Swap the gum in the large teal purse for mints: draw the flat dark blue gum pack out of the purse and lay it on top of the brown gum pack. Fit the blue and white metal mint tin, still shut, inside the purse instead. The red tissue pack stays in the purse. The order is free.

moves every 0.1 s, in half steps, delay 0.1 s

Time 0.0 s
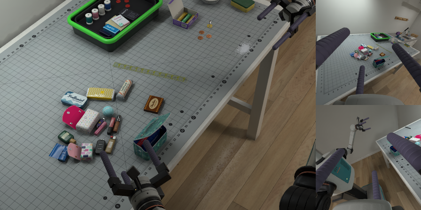C548 R589758549433507426430462560116e717800578 L474759432462507592584461538116e554823330

R503498500 L503498500
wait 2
L500500500
L497500503500500497500
L496500505500500494500
L493500505500500494500
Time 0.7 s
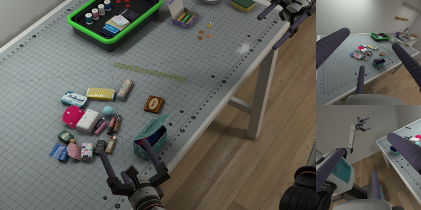C548 R589758549433507426430462560116e717800578 L474759432462508592583460538116e553823330

L492502506500498494500
L494502508499498492500
L492502509498500490500
L490504512498500490500
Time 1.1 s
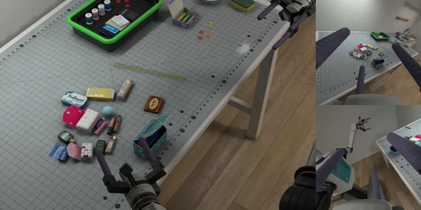C548 R589758549433507426430462561116e717800578 L472760434462511592580455539116e552820329

L487506512498498490500
L485506514499498489500
L484506515499498486500
L484506515499496486500
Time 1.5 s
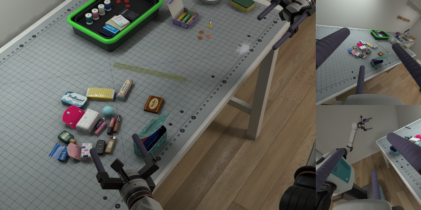C548 R589758549433507426430462561116e717800578 L468762438462515591576449540116e549815329

L483508517497496485500
L482510521497496485500
L481512523497496485500
L479514522496496483500
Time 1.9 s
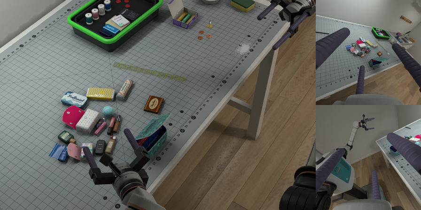C548 R589758549433507426430462561116e717800578 L463764442462521590568440543116e545809329

L478514523496494483500
L476514525497494482500
L478516526496494480500
L475518526496492480500
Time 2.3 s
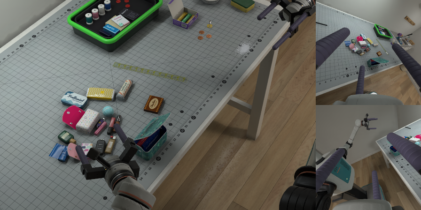C548 R589758549433507426430462561116e717800578 L458768448462530588557433547116e540800330

L475520526496490480500
L474522528496490480500
L475524529496490480500
L475524529496490480500
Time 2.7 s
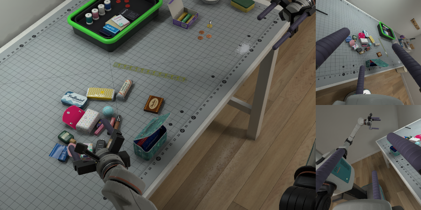C548 R589758549433507426430462561116e717800578 L451773454462539584542427553116e535790333

L474524530494488482500
L474526530494486482500
L476528532494486482500
L476530532494486482500
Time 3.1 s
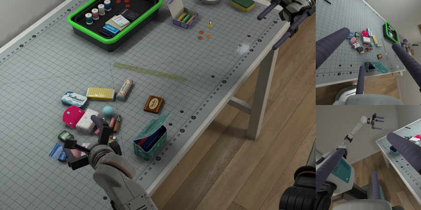C548 R589758549433507426430462561116e717800578 L445780461461548578526424559116e530779337

L473528532496484483500
L474530530496484483500
L476530532496484483500
L476532532495484485500
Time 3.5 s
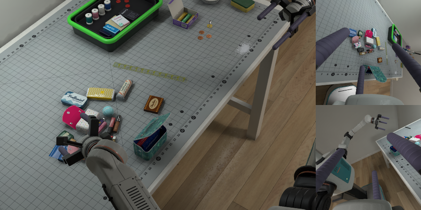C548 R589758549433507426430462561116e717800578 L439787469460557572508424564116e524769345

L476532532493482486500
L477532533493482486500
L478530531495482488500
L478530531496482489500
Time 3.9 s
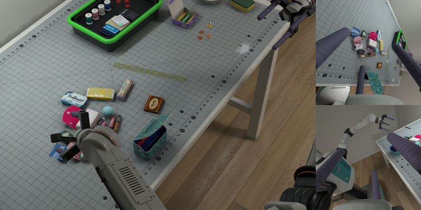C548 R589758549433507426430462561116e717800578 L433795477458565563490427568116e519760356

L478532531497482492500
L480532533497480492500e482466561
L480530533497480492500e485464564
L481526534497482495500e484470565
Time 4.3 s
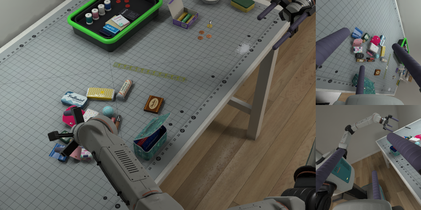C548 R589758549433507426430462561116e717800578 L428802485454570555474430567116e515753368

L484528534497482495500e485476564
L484528534497482495500e488478566
L486524535498482496500e490482567
L486524535500482497500e493484567
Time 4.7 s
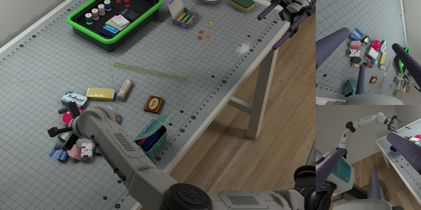C548 R589758549433507426430462561116e717800578 L423809493451574547462434564116e512747382

L487522536500484500500e494486569
L492522538500486500500e495488567
L493520539500486500500e497490568
L493518539502486501500e497494568
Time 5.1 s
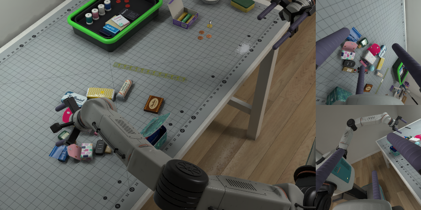C548 R589758549433507426430462561116e717800578 L421815502447574540453434559116e510743396

R501500496 L496520539502486501500e500498568
L496516539502486501500e501500567
L497514540503488503500e502502565
L499514541505490504500e504502564
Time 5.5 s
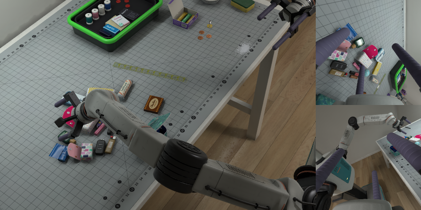C548 R589758549433507426430462561116e717800578 L419819511442574535447434553116e511742410

L502514541505490504500e506504563
L505512544503490503500e508506562
L505512541503492503500e507510559
L506510542505492504500e510510556
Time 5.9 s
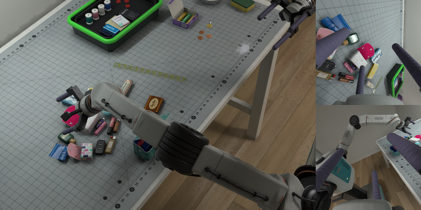C548 R589758549433507426430462561116e717800578 L419823521438572532445431547116e512742423

L509512542506492502500e510512553
L510508540507494504500e510510550
L512508539506496505500e512510547
L512508539505496504500e512514547
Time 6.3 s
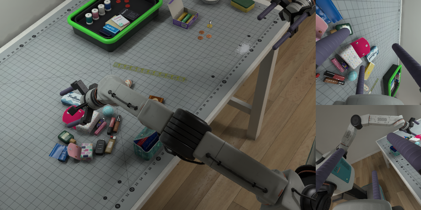C548 R589758549433507426430462561116e717800578 L421825531435569532444428541116e515743434

L512506539506496502500e512516544
L513506537506496502500e512514542
L514506533506496502500e512514539
L515506531506496502500e511514536
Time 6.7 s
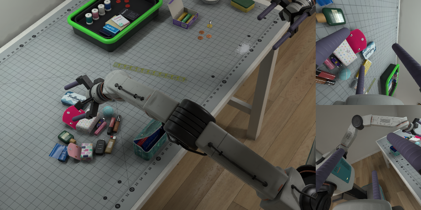C548 R589758549433507426430462561116e717800578 L424827541433566533444425537116e518745444

L515504531506498502500e511516533
L514502530506500502500e511514530
L513504527504500501500e509514529
L512502523504498501500
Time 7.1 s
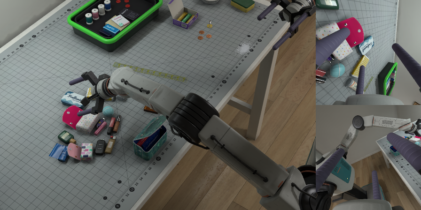C548 R590758549433507426430462561116e717800578 L427829548431564534445423533116e521747450

L512502520504498501500
L513504519503500503500
L513502516503500503500
L510500513
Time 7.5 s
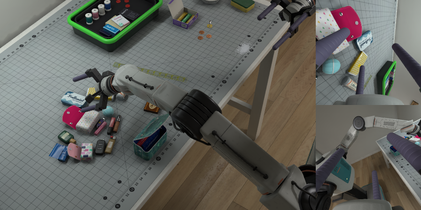C548 R589758549433507426430462561116e717800578 L429830553430562535446422530116e523748455

L508498509503500500500
L508500506
L505500504
L502498501502500501500
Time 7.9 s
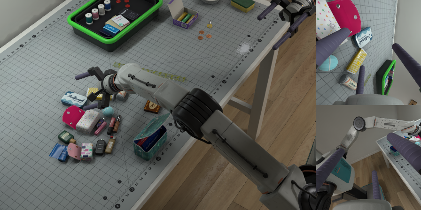C548 R589758549433507426430462561116e717800578 L431830556430562536445422529116e524749457

hold
L503498497
hold
hold
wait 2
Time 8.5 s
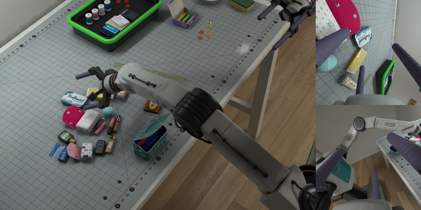C548 R589758549433507426430462561116e717800578 L431830557430561536446421529116e524749457

L501498496
L502496494e503502505
Le505502504
L502496494
hold
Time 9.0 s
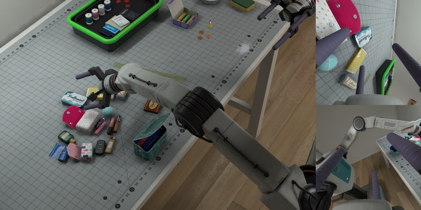C548 R590758549433507426430462561116e717800578 L431830556430561536446421529116e525749458

hold
L500498497500500500460
L501498498500500500460
L503498497500500500460
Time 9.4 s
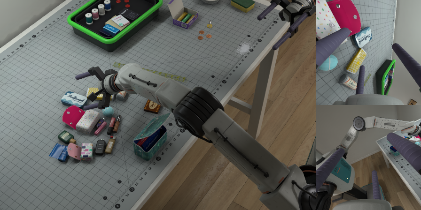C548 R589758549433507426430462561116e717800578 L431830556430561536446421529116e525749458

L503498497500500500460
L501498496500500500460
L501498496501500498460
L501498496501500498470
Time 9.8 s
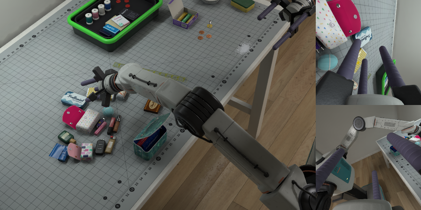C548 R590758549433507426430462561116e717800578 L431830556430562536446421529041e525749458

hold
L498504499
L496524502502498501500
L492544506
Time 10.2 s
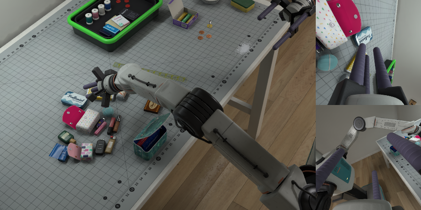C548 R590758549433507426430462561116e717800578 L430831556430562536445421528024e524749457

L491550508500498500500
R500498497 L492542506
L497520503500498500500
L500502497
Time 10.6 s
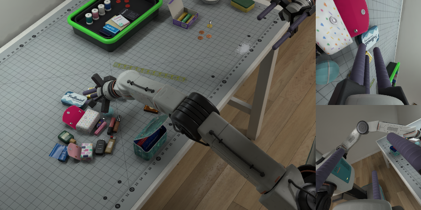C548 R589758549433507426430462561116e717800578 L428842558430562535445422528024e523758461

hold
hold
L497518497
L491536498502502501516
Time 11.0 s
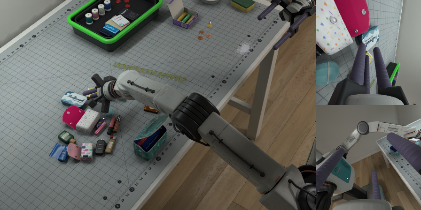C548 R590758549433507426430462561116e717800578 L428842558430562535445421527024e523759462

L490528499
L493506499500500500528
L496494499
L498494496502500501512
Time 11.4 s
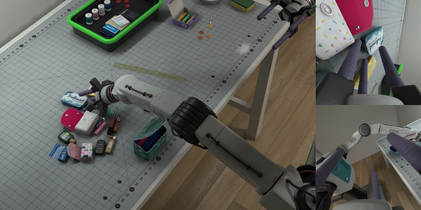C548 R589758549433507426430462561116e717800578 L426847559430562535445421528052e522764463

L495496496
L495496496500500500512
L495496496
L494494498500500500512
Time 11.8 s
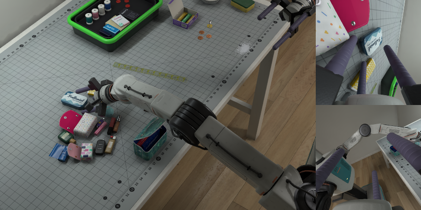C548 R589758549433507426430462561116e717800578 L425846559430561536445421528076e522765463

L495494496
L497492497
hold
hold
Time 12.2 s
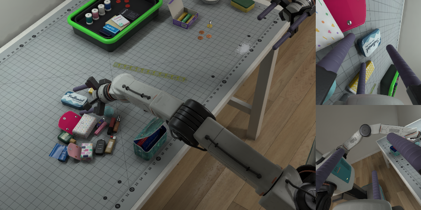C548 R589758549433507426430462561116e717800578 L424845559430562535445421528088e521766463

L501498496
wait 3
L498498496500500500493
L491498498
L480498504
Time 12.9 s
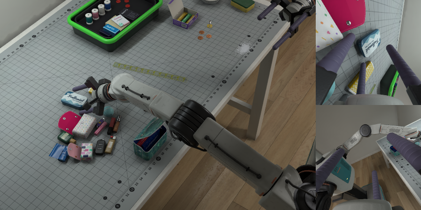C548 R590758549433507426430462561116e717800578 L423845559430562535445421528088e521766462

L472498511
L470500511502500501500
L472500508
L484498500
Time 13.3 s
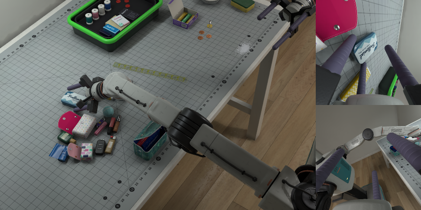C548 R589758549433507426430462561116e717800578 L417846562430562535445421528081e520777464

hold
hold
L504498495500500500476
hold
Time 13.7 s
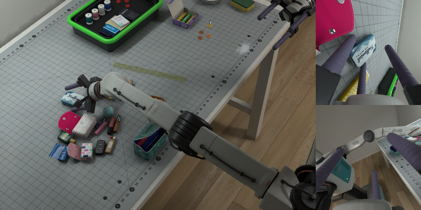C548 R590758549433507426430462561116e717800578 L415845562429561535445421528081e520781465

hold
L503498497
hold
hold
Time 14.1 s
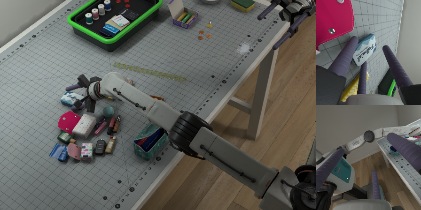C548 R590758549433507426430462561116e717800578 L415846562430562535445421528070e521782466

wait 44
L502496494
L504482493
L506464490
L516450487
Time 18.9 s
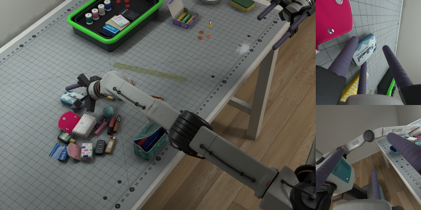C548 R589758549433507426430462561116e717800578 L415844562430562535445421528070e521780465

L523444485
L526438485
L526440485e508440488
L516462487500500500500
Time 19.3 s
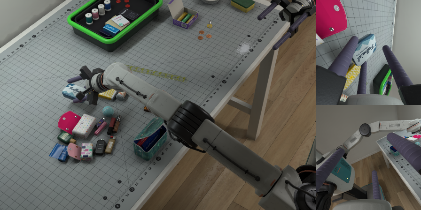C548 R590758549433507426430462561116e717800578 L420831560429561536445421528070e520765461

hold
hold
hold
hold
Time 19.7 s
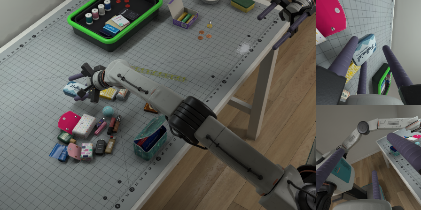C548 R589758549433507426430462561116e717800578 L421829559429561535445421528070e521760460

hold
hold
hold
hold
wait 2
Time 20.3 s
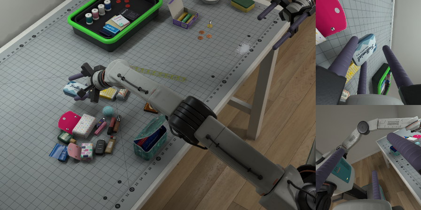C548 R589758549433507426430462561116e717800578 L421829559429561535445421528070e521760460

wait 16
R478514507493508489460 L537478503504506495500
R453530518490516478460 L573458507506512492500
R448534521487520476460 L589446507508516491500
R448534521485522474460 L590450509509518489500
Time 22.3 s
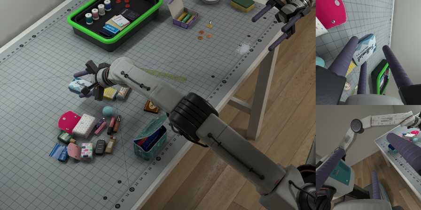C548 R584762552429509430431471566107e716798579 L428824561432562540445422528070e522751456

R445538524485522471468 L590452509509518489500
R444540526485522471500 L596458508510518488500
R445540527485522471500 L598468505512520486500e505458454
R445540527485522471500 L599478501512522486500
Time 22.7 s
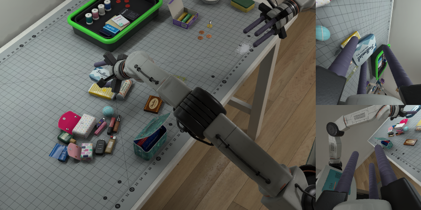C548 R572770557422518440438493578048e714791581 L449814563443563553443424530070e524737446

R444542526487522473500 L603482499512524486500
R444542526487522473500 L606482496512524486500
R444542526485522471500 L608484500512522486500
R445540527486522470500 L607486504512522486500
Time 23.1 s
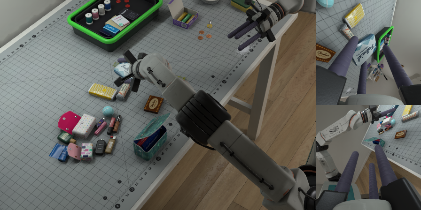C548 R560780564418528450452515586048e707782585 L471809564460562567441426533070e525729435

R448540527486522470500 L608488506513524485500e492498469
R448542524487522473500 L608484503515524486500e492500469
R449540520487522476500 L600488494513522488500e473516461
R450540515488520477500 L590494484510520488500e455538451
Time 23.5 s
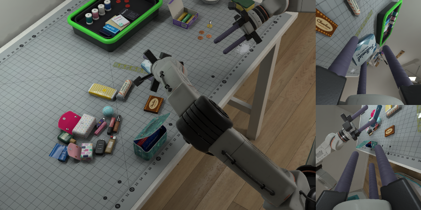C548 R548790570419541459471534590048e697770589 L494806565478559578439429536070e525726427

R448536506492514482500 L579500475509518489500e448552447
R448532493496508489500 L570504470508516491500e449558449
R449528483498506496500 L545504478506510492500
R450530476 L519502490
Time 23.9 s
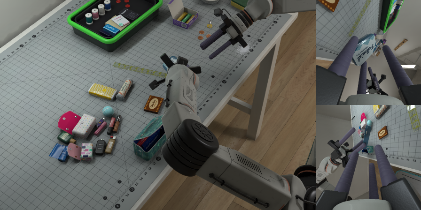C548 R536798572421550463486543589048e684760590 L512805561493554584439431539070e515735415

R469520481
R491506492 L504500498
hold
hold
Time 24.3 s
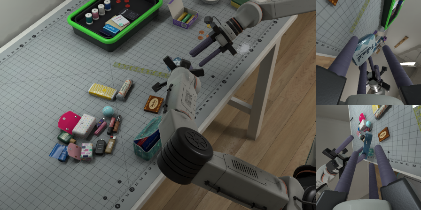C548 R528803569421550464487544589048e677757591 L514806560495553585438432540070e514737414

hold
hold
R500498494
R500496494 L500500497
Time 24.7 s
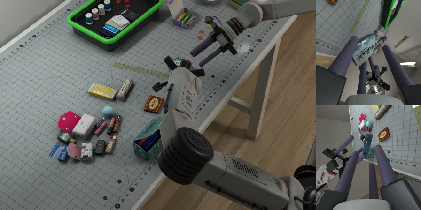C548 R529803568421550465487543589048e677757591 L514806560495553584438432540070e514737414

hold
R501496496
hold
hold
hold
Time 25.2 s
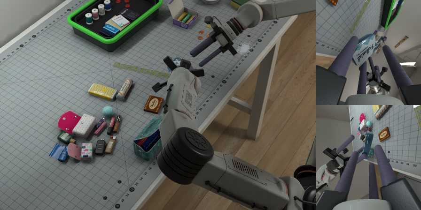C548 R529803568421550465487543589048e677757591 L514806560495553584438432540070e514737414

hold
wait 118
R483510489501498498500
R466524481
R459528481 L500500497
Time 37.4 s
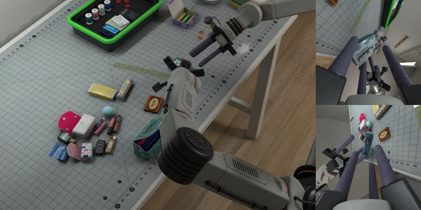C548 R527803567421550464487543589048e675757591 L514806560495553584439432540070e514737414

R465524486
R475516486
R485508490
R494500495
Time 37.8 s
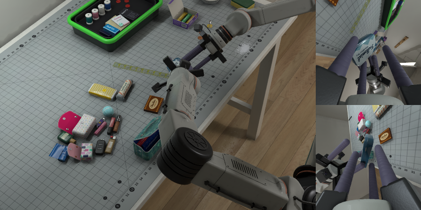C548 R519809564422551464487543589048e666757592 L513806560495553584438432540070e514737414

R498498496
hold
R501498496500500500471
hold
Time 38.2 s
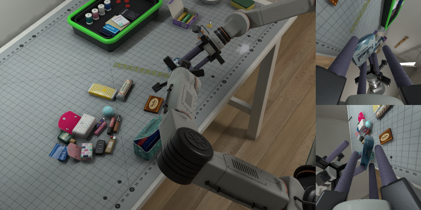C548 R518810564421550464487543589048e664757592 L514806560495553584438432540070e514737414

hold
hold
hold
hold
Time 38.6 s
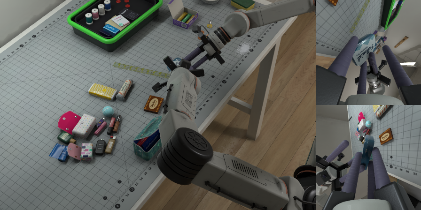C548 R518810564421550464487543589032e664757592 L514806560495553585439432539070e513737414

L503498497500500500522
hold
hold
hold
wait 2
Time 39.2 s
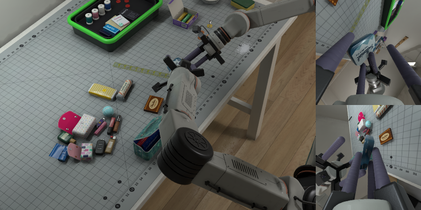C548 R518810564422550464487543589032e664757592 L514806560495553585438432539092e514737414

L503496490
L508482454
L515470418500500500460
L519482422499496504460
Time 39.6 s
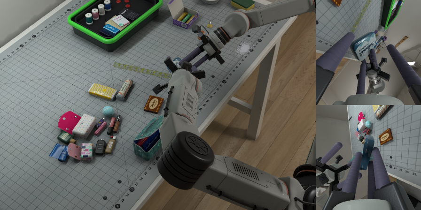C548 R518810564422550464487543589032e664757592 L514804554495553584439432539092e514736409

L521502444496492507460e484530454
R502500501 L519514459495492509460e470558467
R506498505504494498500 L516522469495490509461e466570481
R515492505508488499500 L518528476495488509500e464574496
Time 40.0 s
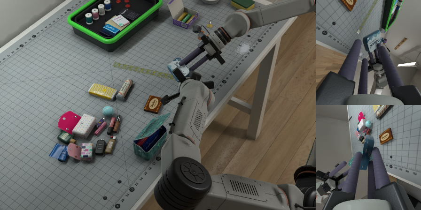C548 R518810564422551464486543589032e664757592 L519804542487555583441429538046e511742396

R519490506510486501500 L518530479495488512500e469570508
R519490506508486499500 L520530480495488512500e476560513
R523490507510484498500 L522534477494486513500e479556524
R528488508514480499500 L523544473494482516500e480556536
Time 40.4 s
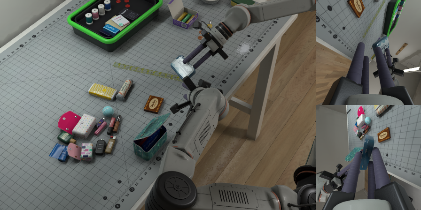C548 R522808566426554459477536590033e666758593 L522811537475557578443426535032e505756396

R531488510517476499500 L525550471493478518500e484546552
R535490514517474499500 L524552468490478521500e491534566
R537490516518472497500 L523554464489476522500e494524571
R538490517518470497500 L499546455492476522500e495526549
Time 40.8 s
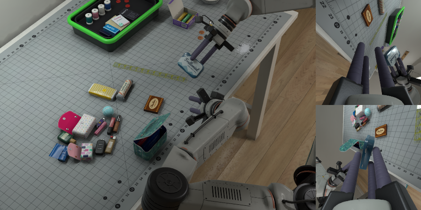C548 R529806569435560454461525588035e669759593 L527823531455557569449420532032e501766406

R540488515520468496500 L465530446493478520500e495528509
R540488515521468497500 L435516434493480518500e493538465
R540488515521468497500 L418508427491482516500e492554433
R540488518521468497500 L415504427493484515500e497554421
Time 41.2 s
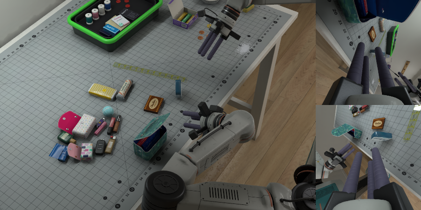C548 R538804573447568449441513579021e669757592 L518829519437552558456415529032e500773407

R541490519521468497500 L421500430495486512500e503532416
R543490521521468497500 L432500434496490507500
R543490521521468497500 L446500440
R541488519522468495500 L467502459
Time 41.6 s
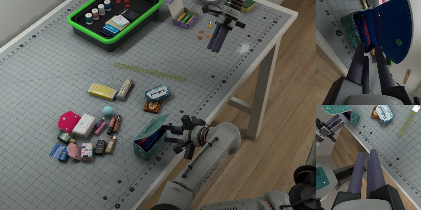C548 R547802578461577450423503564019e669755591 L501829504429550550459413529032e501781388

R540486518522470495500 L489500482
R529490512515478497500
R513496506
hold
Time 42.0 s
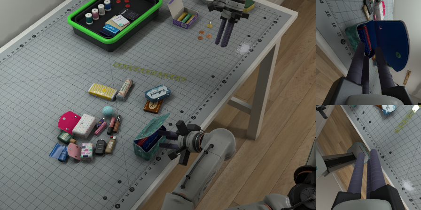C548 R554800582471584454413497548019e669751590 L498830500429550550459413529032e503782380

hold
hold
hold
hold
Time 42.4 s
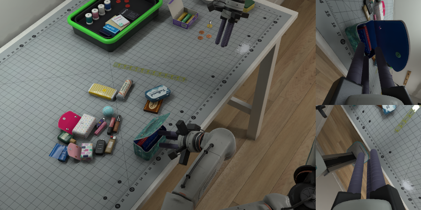C548 R554800582472584454412497548019e668751590 L498830500429550550459413529032e503782380

R504498498 L503496500
hold
hold
hold
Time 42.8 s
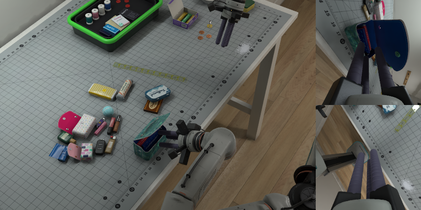C548 R554800582472584454412497548019e669751590 L499829500429550550459413529032e503782381

hold
hold
hold
hold
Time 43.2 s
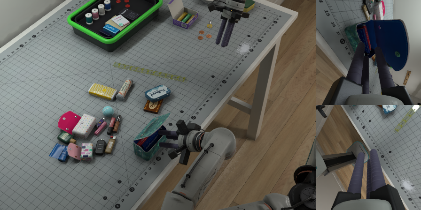C548 R554800582472584454412497548019e669751590 L499829500429550550459413529032e503782381

hold
hold
hold
hold
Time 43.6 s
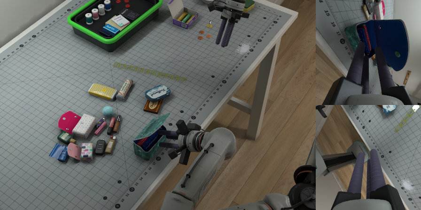C548 R554800582472584454412497548019e669751590 L499829500429550550459413529032e503782381

hold
hold
hold
hold
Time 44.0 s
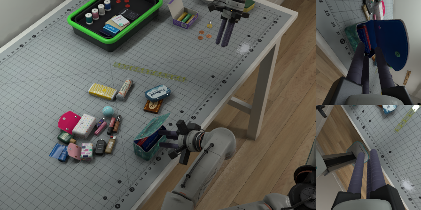C548 R554800582472584454412497548019e669751590 L499829500429550550459413529032e503782381

hold
hold
hold
hold
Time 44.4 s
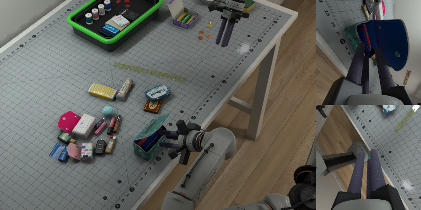C548 R554800582472584454412497548019e669751590 L499829500429550550459413529032e503782381

hold
hold
hold
hold
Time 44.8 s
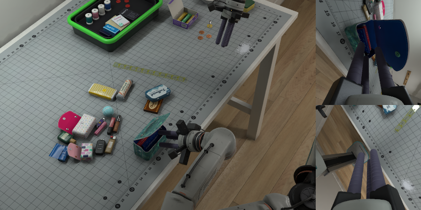C548 R554800582472584454412497548019e669751590 L499829500429550550459413529032e503782381

R473514495495514496540
R444530494489528491540
R436538492487534491540
R438536492487534491540
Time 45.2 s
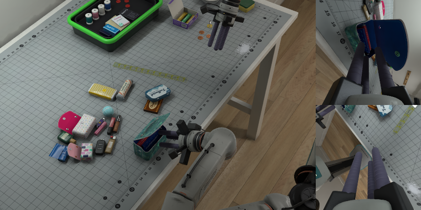C548 R546804582469583453420504560044e664751590 L499829500429550550459413529032e503782381

R441532492487534491537
R441532492487534491500
R440532493488534492500
R437532494488536492500
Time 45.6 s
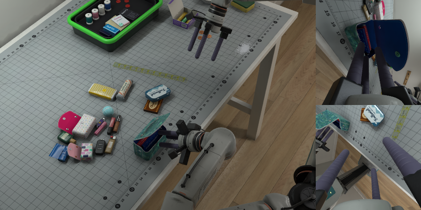C548 R533812580464580453438517577094e654753590 L499829500429550550459413529032e503782381

R436532492487536491500
R437532494487534491500
R437530494487534491500e444508489
R437530494488534492500
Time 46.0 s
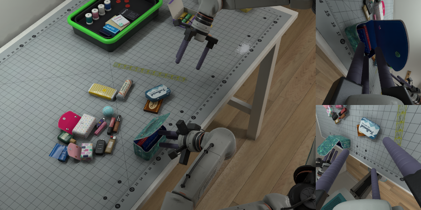C548 R519820579458579455462529588094e643755590 L499829500429550550459413529032e503782381

R441532492490530494500 L501498498
R447538489491526495500
R456546481495516496500
R465548473498506499500
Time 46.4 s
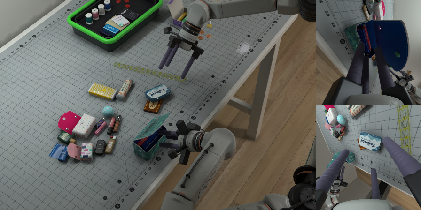C548 R506828577453578458482538591094e632757587 L498829500429550550459413529032e503782381

R483530480
R497508492
hold
R503496500
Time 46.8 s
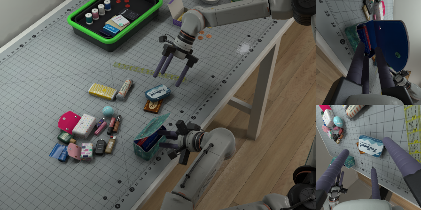C548 R502834574453578459484538591094e627760586 L498829500429550550459413529032e503782381

R498502499
R485526490497500500500
R473548482494498500500
R473546482
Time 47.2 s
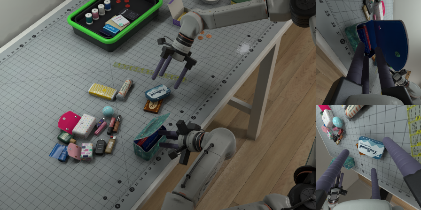C548 R500838573453577457483540590094e625762586 L499829500429550550459413529032e503782381

R480530486499498502500
R489518488
R493514489499500502500
hold
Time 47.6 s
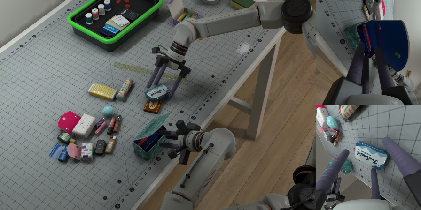C548 R495845570454577455482541589094e619768584 L498829500429550550459413529032e503782381

R501500498
R503498500500500500463
hold
hold
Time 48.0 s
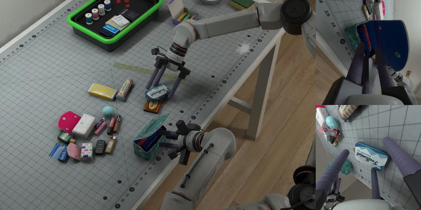C548 R495846570454576455482541589087e618769584 L498829500429550550459413529032e503782381

hold
R501494498
R503472497
R507450498500502500500e504472495
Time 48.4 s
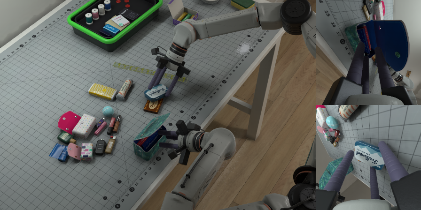C548 R495845570454576455482542589071e618769584 L498829500429550550459413529032e503782381

R528448508494512498500e529466506
R551456520488520495500
R568460529484524494500
R574462534481526494500
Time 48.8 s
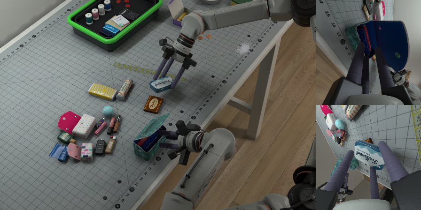C548 R502835572450575456493547588071e626762586 L498829500429550550459413529032e503782381

R575464532482528493500
R575468530482528493500
R576466528482526493500
R580466529482526493500e583486505
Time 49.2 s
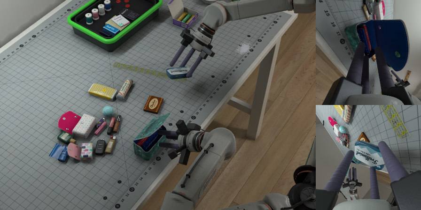C548 R519827580444571458514558580071e647758591 L498829500429550550459413529032e503782381

R582466530482528493500
R576468531485526493500
R548480517491514495500
hold
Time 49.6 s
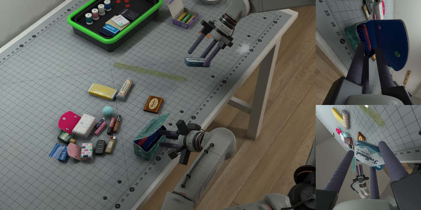C548 R535820587438569461531566568071e667756592 L499829500429550550459413529032e503782381

R498500499
hold
R501498498500500500500
hold
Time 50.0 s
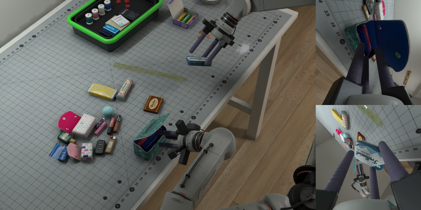C548 R535820587439569461532567567071e669756592 L498830500429550550459413529032e503782381

L492500506
L471508522
L464518527
L471526522
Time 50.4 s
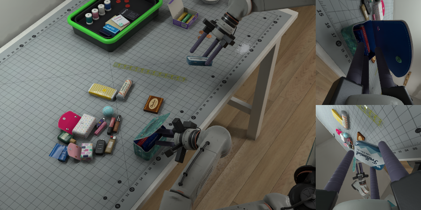C548 R536820587439569461532567567071e669756592 L494831504429550550459413529032e502783382

L482520511498500499513
L493506502495500493500
L497496500492500488526
L497494500490500487500
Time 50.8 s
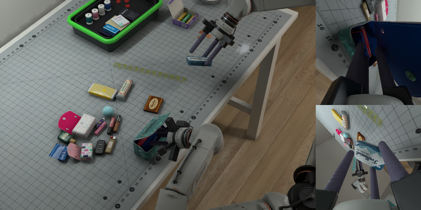C548 R536820587439569461532567567071e669756592 L490834506431554548456416531043e502784385

L496496502490500487515
R501498498 L495496503492500488500
L496496502492500488513
L494494500490500487500
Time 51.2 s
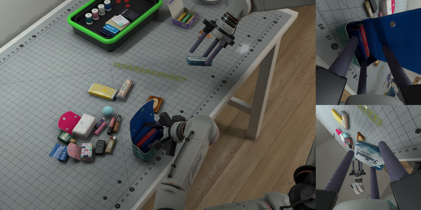C548 R536820587439569461532567567071e669756592 L489834507437564544448423537074e501781386

L497496500493500489505
L500496500
hold
hold
L503498497500500500460
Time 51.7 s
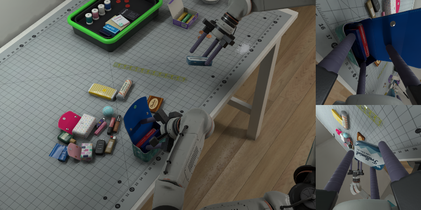C548 R536820587439569461532567567071e669756592 L489833508440569541444428540087e501780387

L501498498500500500490
L500498497500500500460
L500500497500500500462
hold
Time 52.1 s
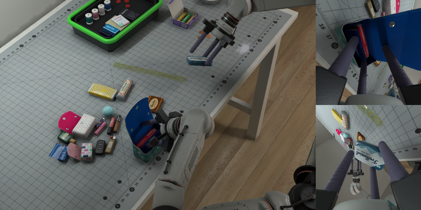C548 R536820587439569461532567567071e669756592 L489833508441569541444428540060e501780387

L501498498
hold
hold
L503498497495500493500
L504500495489500482500
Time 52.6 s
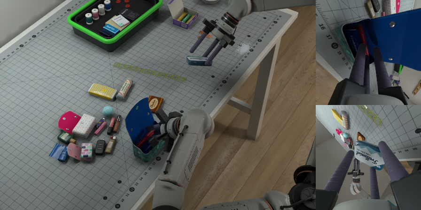C548 R536820587439569461532567567071e669756592 L489833508441569541444428540024e501780387

L505500497485500477500
L507498498484500476500
L507496498482500474500
L507496495482500474500
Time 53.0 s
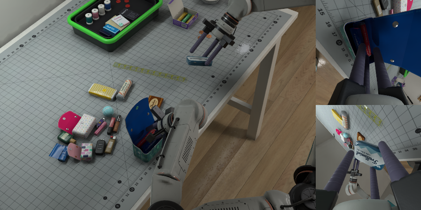C548 R536820587439569461532567567071e669756592 L489834508452581533433442546024e501777390

L505496494482500474500
L505498494482500474500
L505502497482500474500
L503508500481500476500
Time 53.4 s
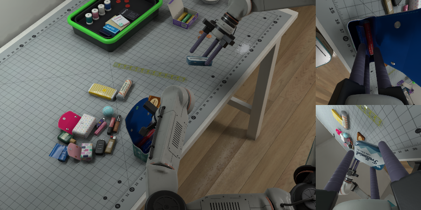C548 R536820587439569461532567567071e669756592 L491833507470593521424463553024e501774395

L500510500487500481500
hold
L500500497498500499500
hold
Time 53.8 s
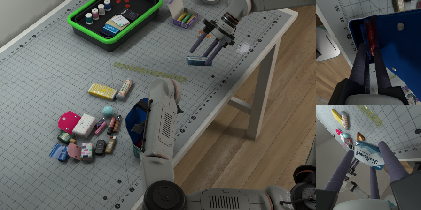C548 R536821587439569461532567567071e669756592 L491835508482598512420479556024e500774401

hold
L500508487500504500500
L501516480500508500500
L500520484501506498500
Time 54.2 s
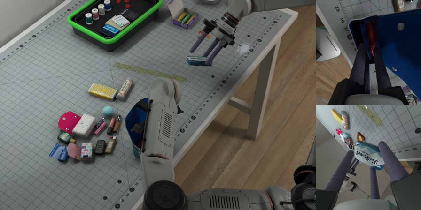C548 R536820587439569461532567567071e669756592 L491836507483598512421479557024e500774400

L501520493
L503520500
L503518500
L504510498
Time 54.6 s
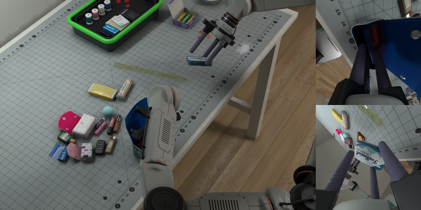C548 R536820587439569461532567567071e669756592 L491841505484598513422479559024e500776398

L503504497
hold
L500502497500500500484
hold
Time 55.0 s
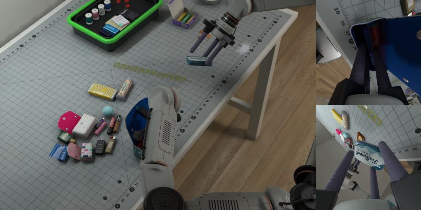C548 R536820587439569461532567567071e669756592 L491842505483598513422479559024e500777398

hold
hold
L501500498
L504488495
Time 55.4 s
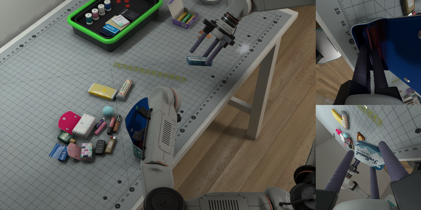C548 R536820587439569461532567567071e669756592 L491842505483598513422479559016e500777398

L506474492
L508454494502500504500
L509440492506500508500
L511434491511500515500
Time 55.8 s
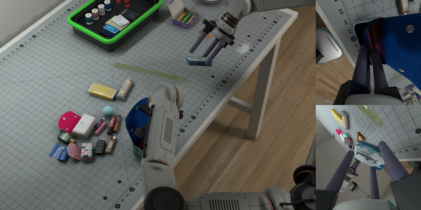C548 R536820587439569461532567567071e669756592 L492835504481597514423476559016e500774397

L510438488513500519500
L509448489516500521500
L508460494519500521500
L507478495511500512500
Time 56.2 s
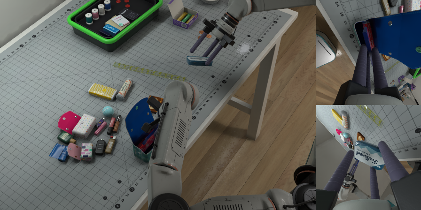C548 R536820587439569461532567567071e669756592 L494823502467591525428459555016e502770390

hold
hold
hold
L500498497502500501500
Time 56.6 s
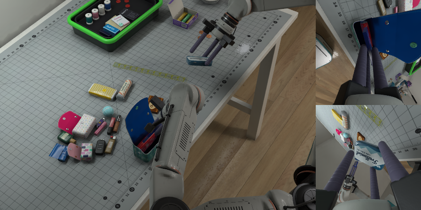C548 R536820587439569461532567567071e669756592 L495821502464589528429455554016e503770387

hold
L518488510502498504500
L547470535504492511500
L566460552507488516500
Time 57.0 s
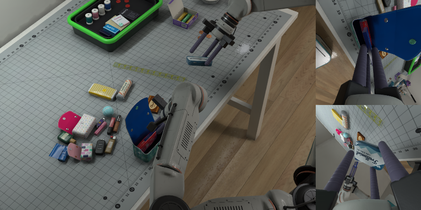C548 R536820587439569461532567567071e669756592 L497819504462588528429452552016e502769388

L573462557508488518500
L561472555510488516500
L545484555510488516500
L523502556508488515500
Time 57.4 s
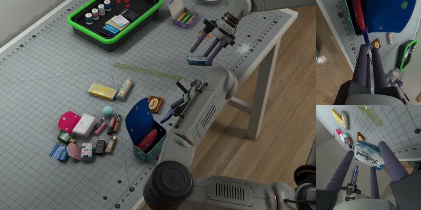C548 R536820587439569461532567567071e669756592 L511812517448580529432440542016e503760407

L501520561510488516500
L484536568508488518500
L473548572508488518500
L467554572511488518500
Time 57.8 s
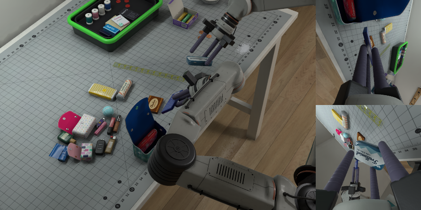C548 R536820587439569461532567567071e669756592 L511818532435571528436430532016e506758426

L463554571511488518500e512556579
L461556570510488519500e510582574
L460556568510488519500e512600569
L470544551508492515500e512588550
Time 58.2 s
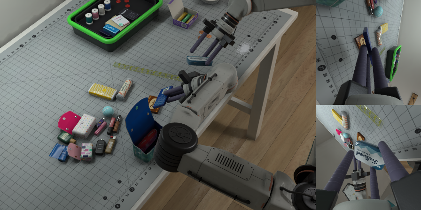C548 R536820587439569461532567567071e669756592 L502831549424560525444420520016e509769444

L487520521
hold
hold
hold
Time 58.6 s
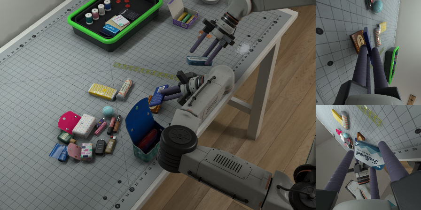C548 R536820587439569461532567567071e669756592 L500835554420555525447417516016e510780450

hold
L498500499
L497500497
hold
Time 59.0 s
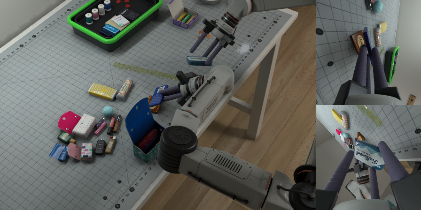C548 R536821587439569461532567567071e669756592 L500835554421555525447417517016e510780450

hold
hold
hold
L500498497500498500500
hold
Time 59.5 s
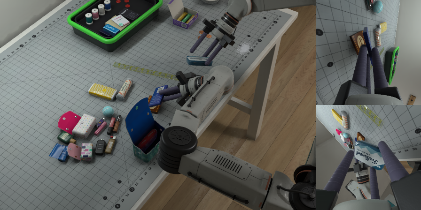C548 R536820587439569461532567567071e669756592 L499835554421555525447417517016e510780450

hold
hold
hold
L490520505500502500500
L480542512501504498500
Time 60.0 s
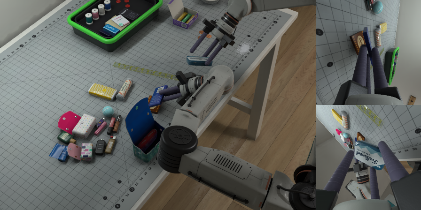C548 R536820587439569461532567567071e669756592 L499836554420555524447417516016e510780450

L481544510
L488530505
L496514502
L500504497500500500540
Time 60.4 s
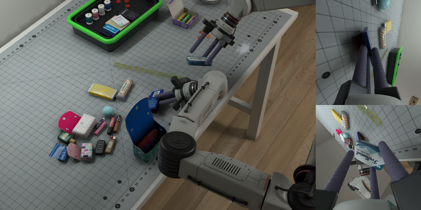C548 R536820587439569461532567567071e669756592 L495844557421555526447417517016e510787451

L500504497498500499540
L500502497500500497540
L501502496500500497540
L501502496500500497540
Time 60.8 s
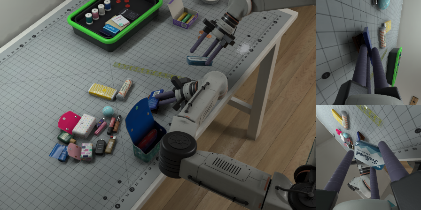C548 R536820587439569461532567567071e669756592 L495844557421555526447417517016e511787451

L501502496498500499540
L500498497500500500540
L501498496500500500540
L501498496500500500540
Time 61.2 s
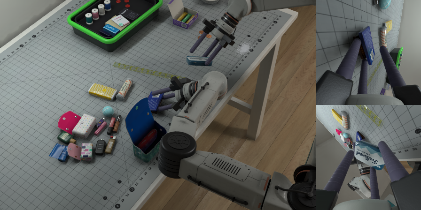C548 R536820587439569461532567567071e669756592 L495845557421556525447417517060e511787451

L500496497501500498540
L500498497501500498521
hold
L504494495
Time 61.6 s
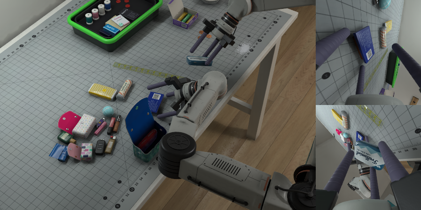C548 R536820587439569461532567567071e669756592 L495844557421556526447417517115e510787450

L522460490500500500500
L539424486500504500500
L540432487500514500500
L529460491500524500500
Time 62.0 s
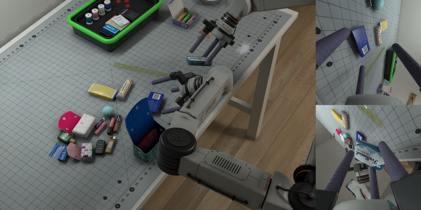C548 R536820587439569461532567567071e669756592 L500834555422556528447417519116e510782450

L520478496497530500500
L516486500497534500460
L517490501498538499460
L518488500498538499460
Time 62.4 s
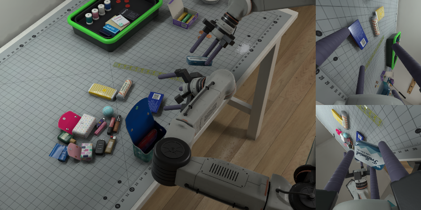C548 R536820587439569461532567567071e669756592 L505830555431557545453418532116e506781441

L520488498498538499460
L518486500498538499465
L518488500498538499500
L518488500498538499500
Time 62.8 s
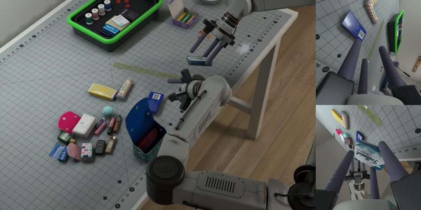C548 R536820587439569461532567567071e669756592 L509828555447558562464419546048e502785428

L518488497498538499500
L518488497498536499500
L520488496498538499500
L520488496498538499500
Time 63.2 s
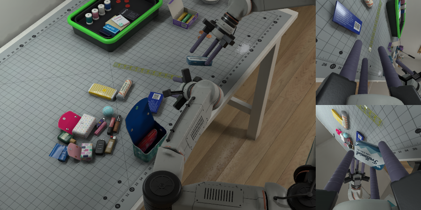C548 R536820587439569461532567567071e669756592 L513825556467560573478420556048e500788418

L518488494498538499500
L518488494497538497500
L521488494497538497500
R500498494498502499500 L521488494498538499500
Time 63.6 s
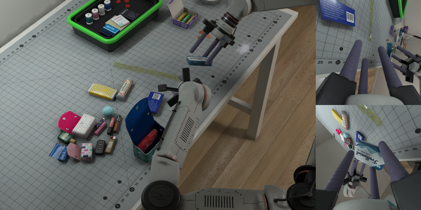C548 R536820587439569461532567567071e669756592 L517823555489562578495421561048e499788411

R500506479493512496500 L519488493498538499500
R501514462485524495500 L519488493497538497500
R501516456484530494500 L521488491497536497500
R501516456484530494500 L521488491498536499500
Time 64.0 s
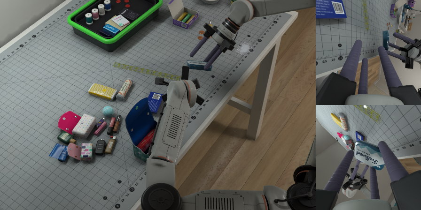C548 R536823582436568463542570557071e671756591 L522821554512563577512422562048e499787408

R504516456484528494500 L519490490498538499500
R505518457484528494500 L521494494498534499500
R504520456482530493500 L525508511498522499500
R504520456484528494500 L525522524500512500500
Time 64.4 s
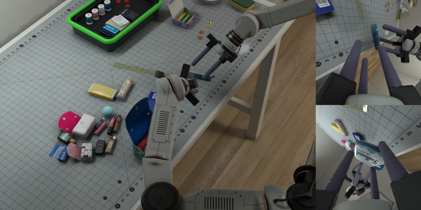C548 R536827573432567470556574536071e672752590 L526820553532564570527423558048e499789410

R504510474490516497500 L515518516
R503500490 L505504504
L501498498
hold
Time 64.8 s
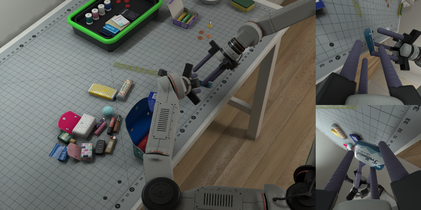C548 R536830568431566472561575526071e671747588 L529823557534564569529423557048e500790415

R500498497
hold
L501498496
L502496494
hold
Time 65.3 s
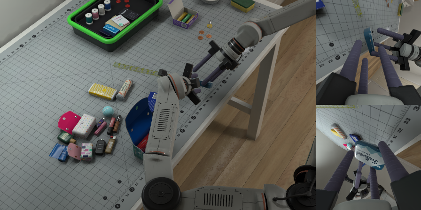C548 R536830568431566472561575526071e671747588 L529823557534564569529423557048e500790415

hold
hold
L510518519499494502500
L520536538498488506500
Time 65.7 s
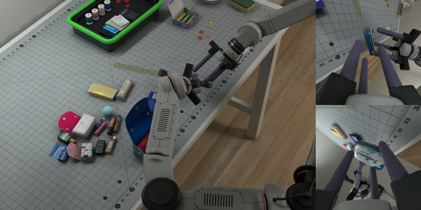C548 R536830568431566472561575526071e671747588 L529823557533564569528423557048e500790414

L520534538499490504500
L512524526500496503500
L507512511
hold
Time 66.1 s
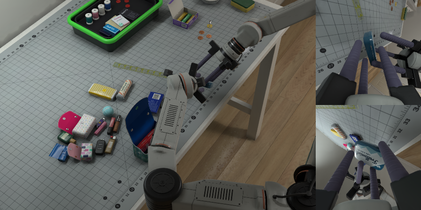C548 R536830568431566472561575526071e671747588 L532830565528566570528425560048e501791422

hold
hold
L500498497500498500471
hold
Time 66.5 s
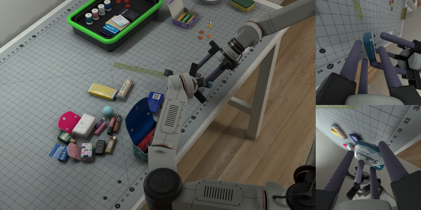C548 R536830568431566472561575526071e671747588 L533830565528566570527425560048e501791422

hold
hold
hold
hold
hold
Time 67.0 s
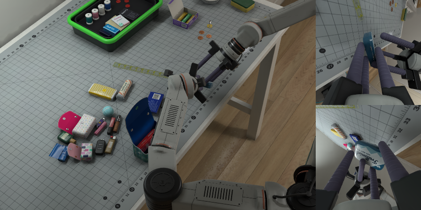C548 R536830568430566472561575526071e671747588 L532830565527565570527424560032e501791422

hold
R501498498500500500523
hold
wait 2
R501496496
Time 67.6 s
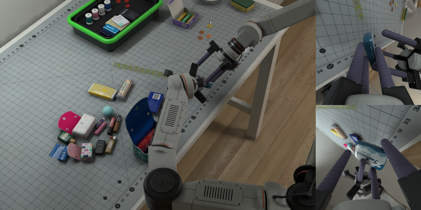C548 R536830568430566472561575525094e671747588 L532831565527566570527425560032e501791422

hold
R504496498
R519480506
R536462513500500500522e538492490
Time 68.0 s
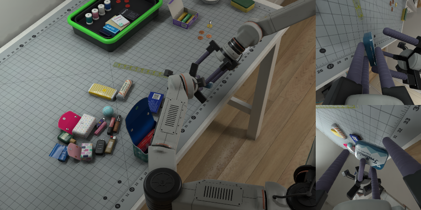C548 R536830568430566472561575526094e671747588 L532830565527566570527425560032e501791422

R547454516e550494488
R550456519e556506490 L503496497
R551456536501500498500e559518493
R555456550e565538498
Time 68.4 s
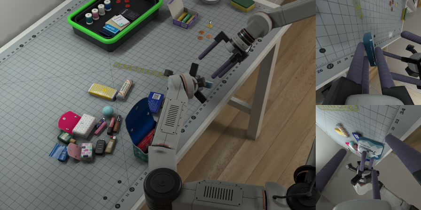C548 R546821572430566472561575525116e684747585 L533830565527566570527425560032e501791422

R558458555e568564503
R563460556e566590506
R564460555e557598504
R561464552e541590501
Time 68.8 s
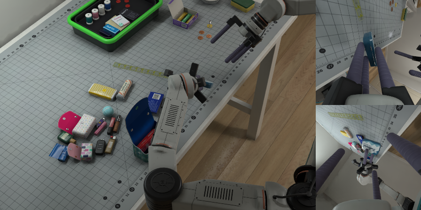C548 R559812585430566472561575525116e700762585 L533830565527566570527425560032e501791422

R538478530e521552500
R513492509
hold
hold
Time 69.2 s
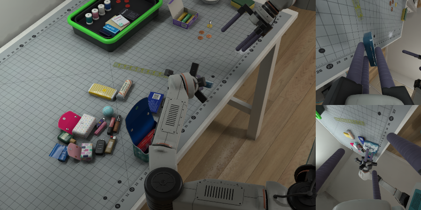C548 R567807592430566472561575525116e706775585 L533830565527566570527425560032e501791422

L494494482499514507500
L487488466495528515500
L483484459494530516500
L481484458494530516500
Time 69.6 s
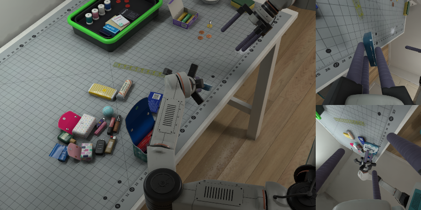C548 R567807592431567472561575525116e706775585 L531830561531568566537427558032e500789421

R501498496 L480484459496532517500
L481482460496532517500
L481480460493530518500
L481482460493530518500
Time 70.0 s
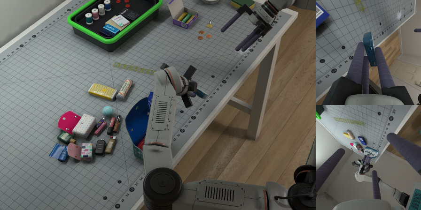C548 R567807592431567472561575526116e706775585 L527826553536575556559435548032e500784418

L480482459494532516500
L477484459494532516500
L475486458494530519500
L477486459494530519500
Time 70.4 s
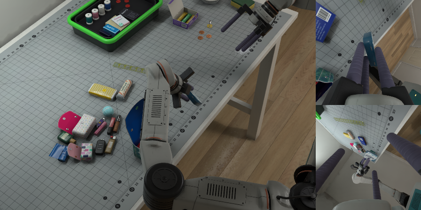C548 R567807592431567472561575526116e706775585 L522823544538582544577446534032e500778418

L478484461494530516500
L478486461494530516500
L476486461494530519500
L476484461493530518500
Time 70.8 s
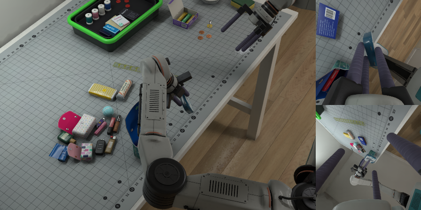C548 R567807592431567472561575526116e706775585 L516820536535588532589458516032e501771417

L477482462493532518500
L477484462493532518500
L476488461496530517500
L474492459496530517500
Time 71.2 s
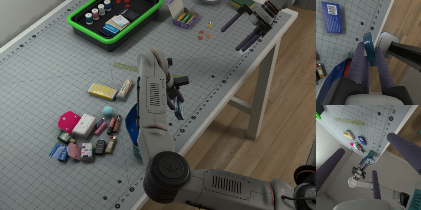C548 R567807592431567472561575526116e706775585 L511817528529594520596472495032e503764417

L470494458493530518500
L467496461493530518500
L466500463494530516500
L466504463496530517500
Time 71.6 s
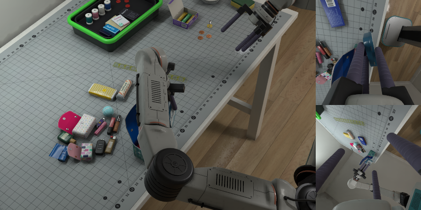C548 R567807592431567472561575526116e706775585 L504816519520597511595484474032e504758415

L463510463494530519500
L460512463494530519500
L460512463494530516500
L463510466494528516500
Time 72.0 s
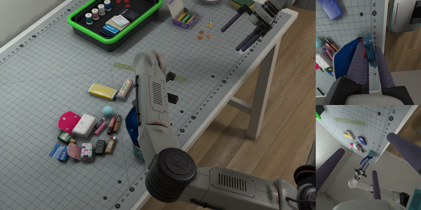C548 R567807592431567472561575526116e706775585 L496818512508600503588495452032e505755412

L480506477497518510500
L495500490
L500498497
hold
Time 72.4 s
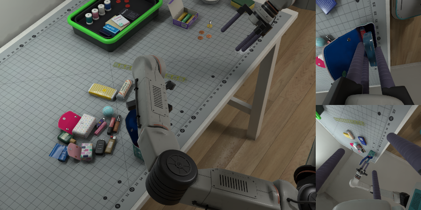C548 R567807592431567472561575526116e706775585 L491820507501600500580499440032e505753409

L503502497
L502524494502500501500
L504548493500502503500
L503556497
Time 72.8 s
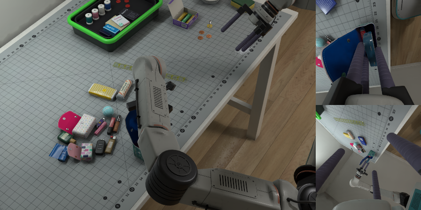C548 R567807592431566472561575526116e706775585 L491822507500600500580500440032e505754409

L500552500
L497544500
L494534500e492528506
L496524499
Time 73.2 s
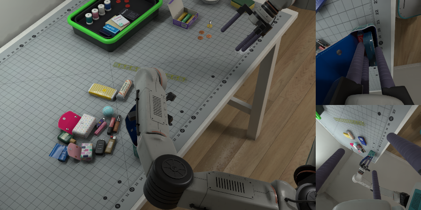C548 R567807592431567472561575526116e706775585 L491834507500600500580500440032e503759410

L498520496
L500518497
L501516498
hold
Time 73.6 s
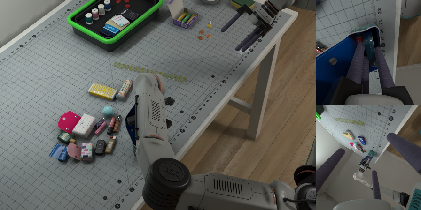C548 R567807592431567472561575526116e706775585 L490839507500600500580500440032e502763410

L501508496500500500514
hold
hold
L501498496
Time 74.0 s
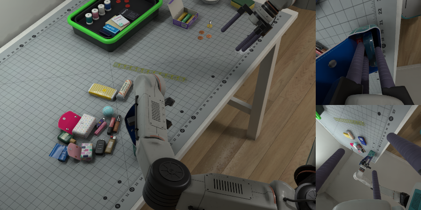C548 R567807592431567472561575526116e706775585 L490840508500600500580500440034e502763411

L501490496500500500495
L501480496
L500472497
L500462497
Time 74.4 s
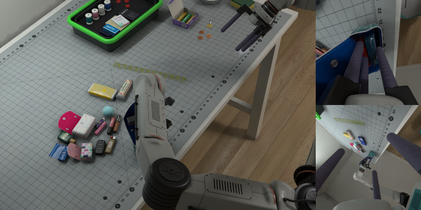C548 R567807592431567472562575526116e706775585 L490838507500600500580500440035e502762410

L500450497
L501438498
L503438500
L501460498
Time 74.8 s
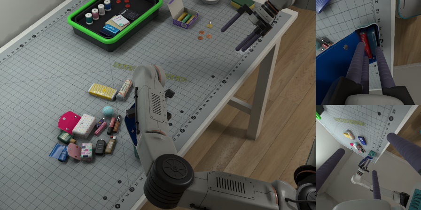C548 R567807592431567472561575526116e706775585 L490828507500600500580500440033e504757410

L501486496500500500504
hold
L500500497
hold
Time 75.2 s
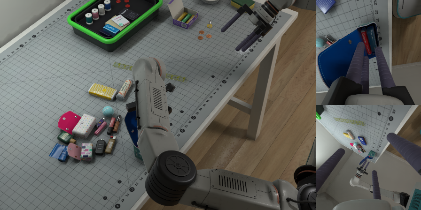C548 R567807592431567472561575526116e706775585 L490823507500600500580500440033e505755410

hold
hold
L503458497500500500527
L504416495502500501500
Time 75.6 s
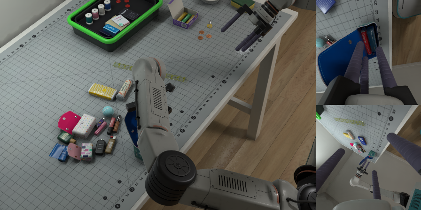C548 R567807592431567472561575526116e706775585 L490822507500600500580500440042e505755410

L501400496
L497408497
L485428505502498501500
L471452512
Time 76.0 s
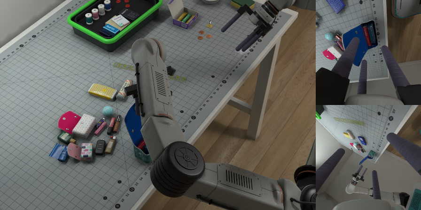C548 R567807592431566472561575526116e706775585 L489801508499600501580502440064e509746410

L456476518
L448494521502500501500
L459516517
L477536509502498504500
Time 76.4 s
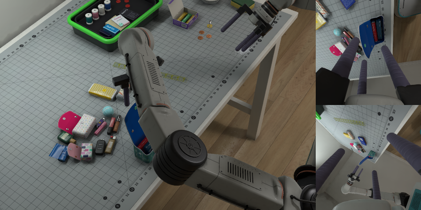C548 R567807592431567472562575526116e706775585 L480798512499600502580502441064e510743417

L492550501
L500556497502500501500
L498562499
L497566500
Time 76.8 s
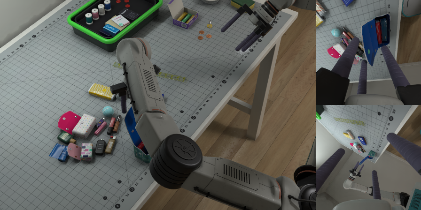C548 R567807592431567472561575526116e706775585 L478809513497600502581504441064e508748418

L496564499
L497554497
L500530497
L502508494500500500460
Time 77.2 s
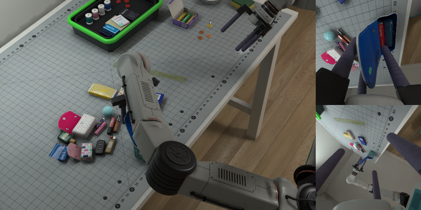C548 R567807592431567472561575526116e706775585 L477823514497600502581503441064e505755417

L511498491500500500460
L517498486500500500460
L520498483500500500468
L519500484
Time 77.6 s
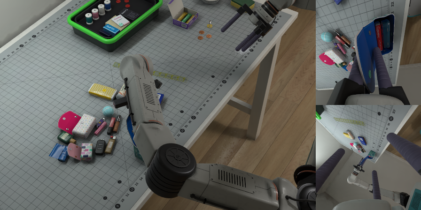C548 R567807592431566472561575526116e706775585 L479823512497600502581503441020e505755416

L511498491
hold
hold
L500500497501500498480
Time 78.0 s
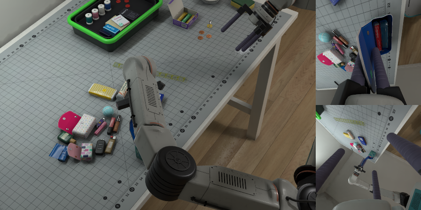C548 R567807592431567472561575526116e706775585 L481823511497600502581503441020e505755413

hold
L501498496
hold
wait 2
L505498494508500512500e495510478
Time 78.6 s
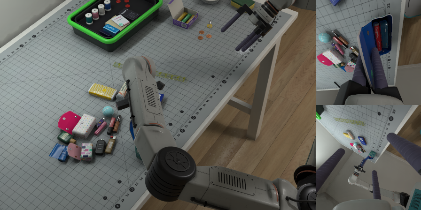C548 R567807592431567472561575526116e706775585 L481823511498600502581503441016e505755413

L509498492518500526500
L510498488521500528500
L509500489521500528500
L509502492519500527500
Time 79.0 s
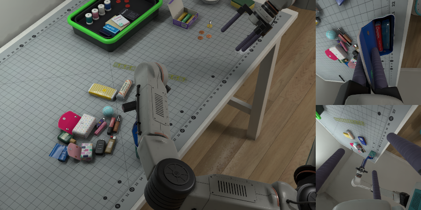C548 R567807592431566472561575526116e706775585 L482822510483598513579521443016e504756404

L511504493519500527500
L511506491519500527500
L510506488519502527500
L509508489519502527500
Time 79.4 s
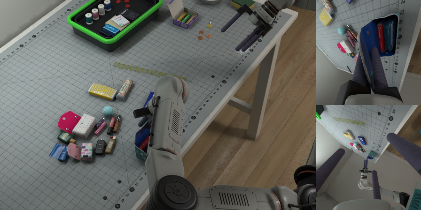C548 R567807592431566472561575526116e706775585 L484822508462588527572547448016e505758393

L508508491518500526500
L508510491518500526500
L509508489519500527500
L509508489519500527500
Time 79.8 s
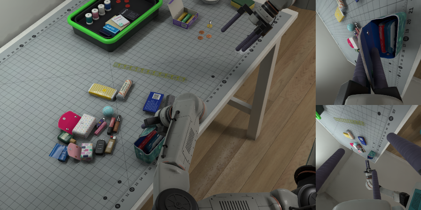C548 R567807592431566472561575526116e706775585 L486823507445573540559568457015e505761386

L509508492519500524500e495526488
L507506495511502515500
L503504497505502504514
L500502497500500500509
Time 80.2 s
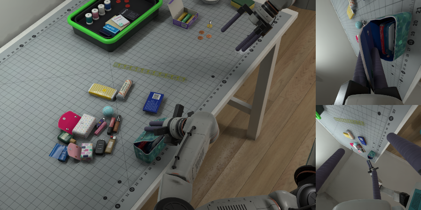C548 R567807592431567472561575526116e706775585 L488824506434557548546582466015e505765383

hold
hold
L503496497498500496500
L512486489490500487500
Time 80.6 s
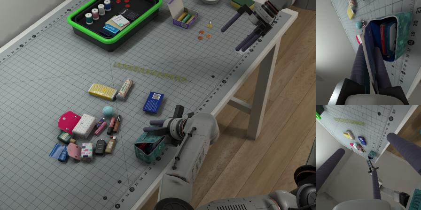C548 R567807592431567472561575526116e706775585 L488824506434557548546582466024e505765383

L521474481483500477500
L527466481482500474500
L528460479485500477500
L535448475490500487500
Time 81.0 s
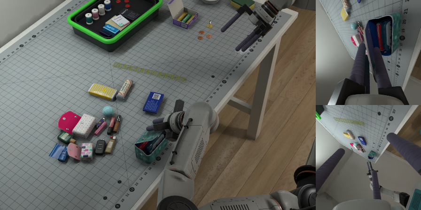C548 R567807592431567472561575526116e706775585 L492820503443570542557571458024e506760382

L542438470
L546432465
L545430460500500500540
L539430449500500500540
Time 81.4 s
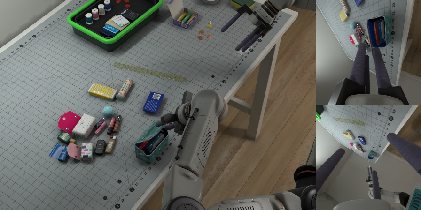C548 R567807592431567472561575526116e706775585 L500807497447575539561566456024e510753377

L528436442498500499540
L515460460498500499540
L505488485500498500540
L498500499500498500534
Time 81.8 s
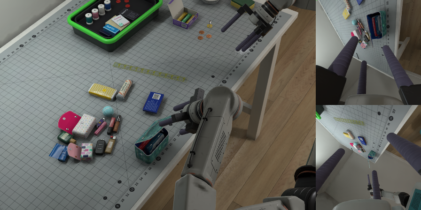C548 R567807592431566472561575526116e706775585 L507794487447575539561566455082e515751367

hold
hold
hold
hold
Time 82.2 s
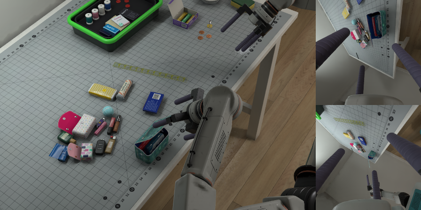C548 R567807592431567472561575526116e706775585 L507794487447576539561566456116e515751368

hold
hold
hold
hold
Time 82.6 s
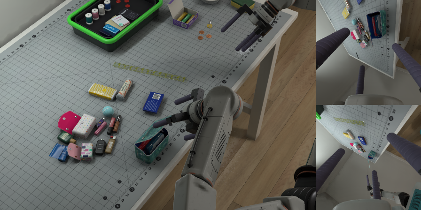C548 R567807592431567472561575526116e706775585 L507794487447575539561566456116e515751368

hold
hold
hold
hold
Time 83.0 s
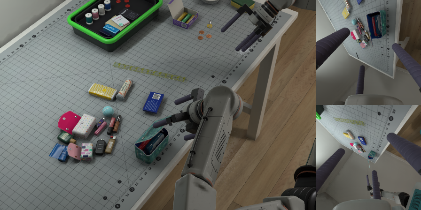C548 R567807592431567472561575526116e706775585 L507794487447575539561566456116e515751368

done
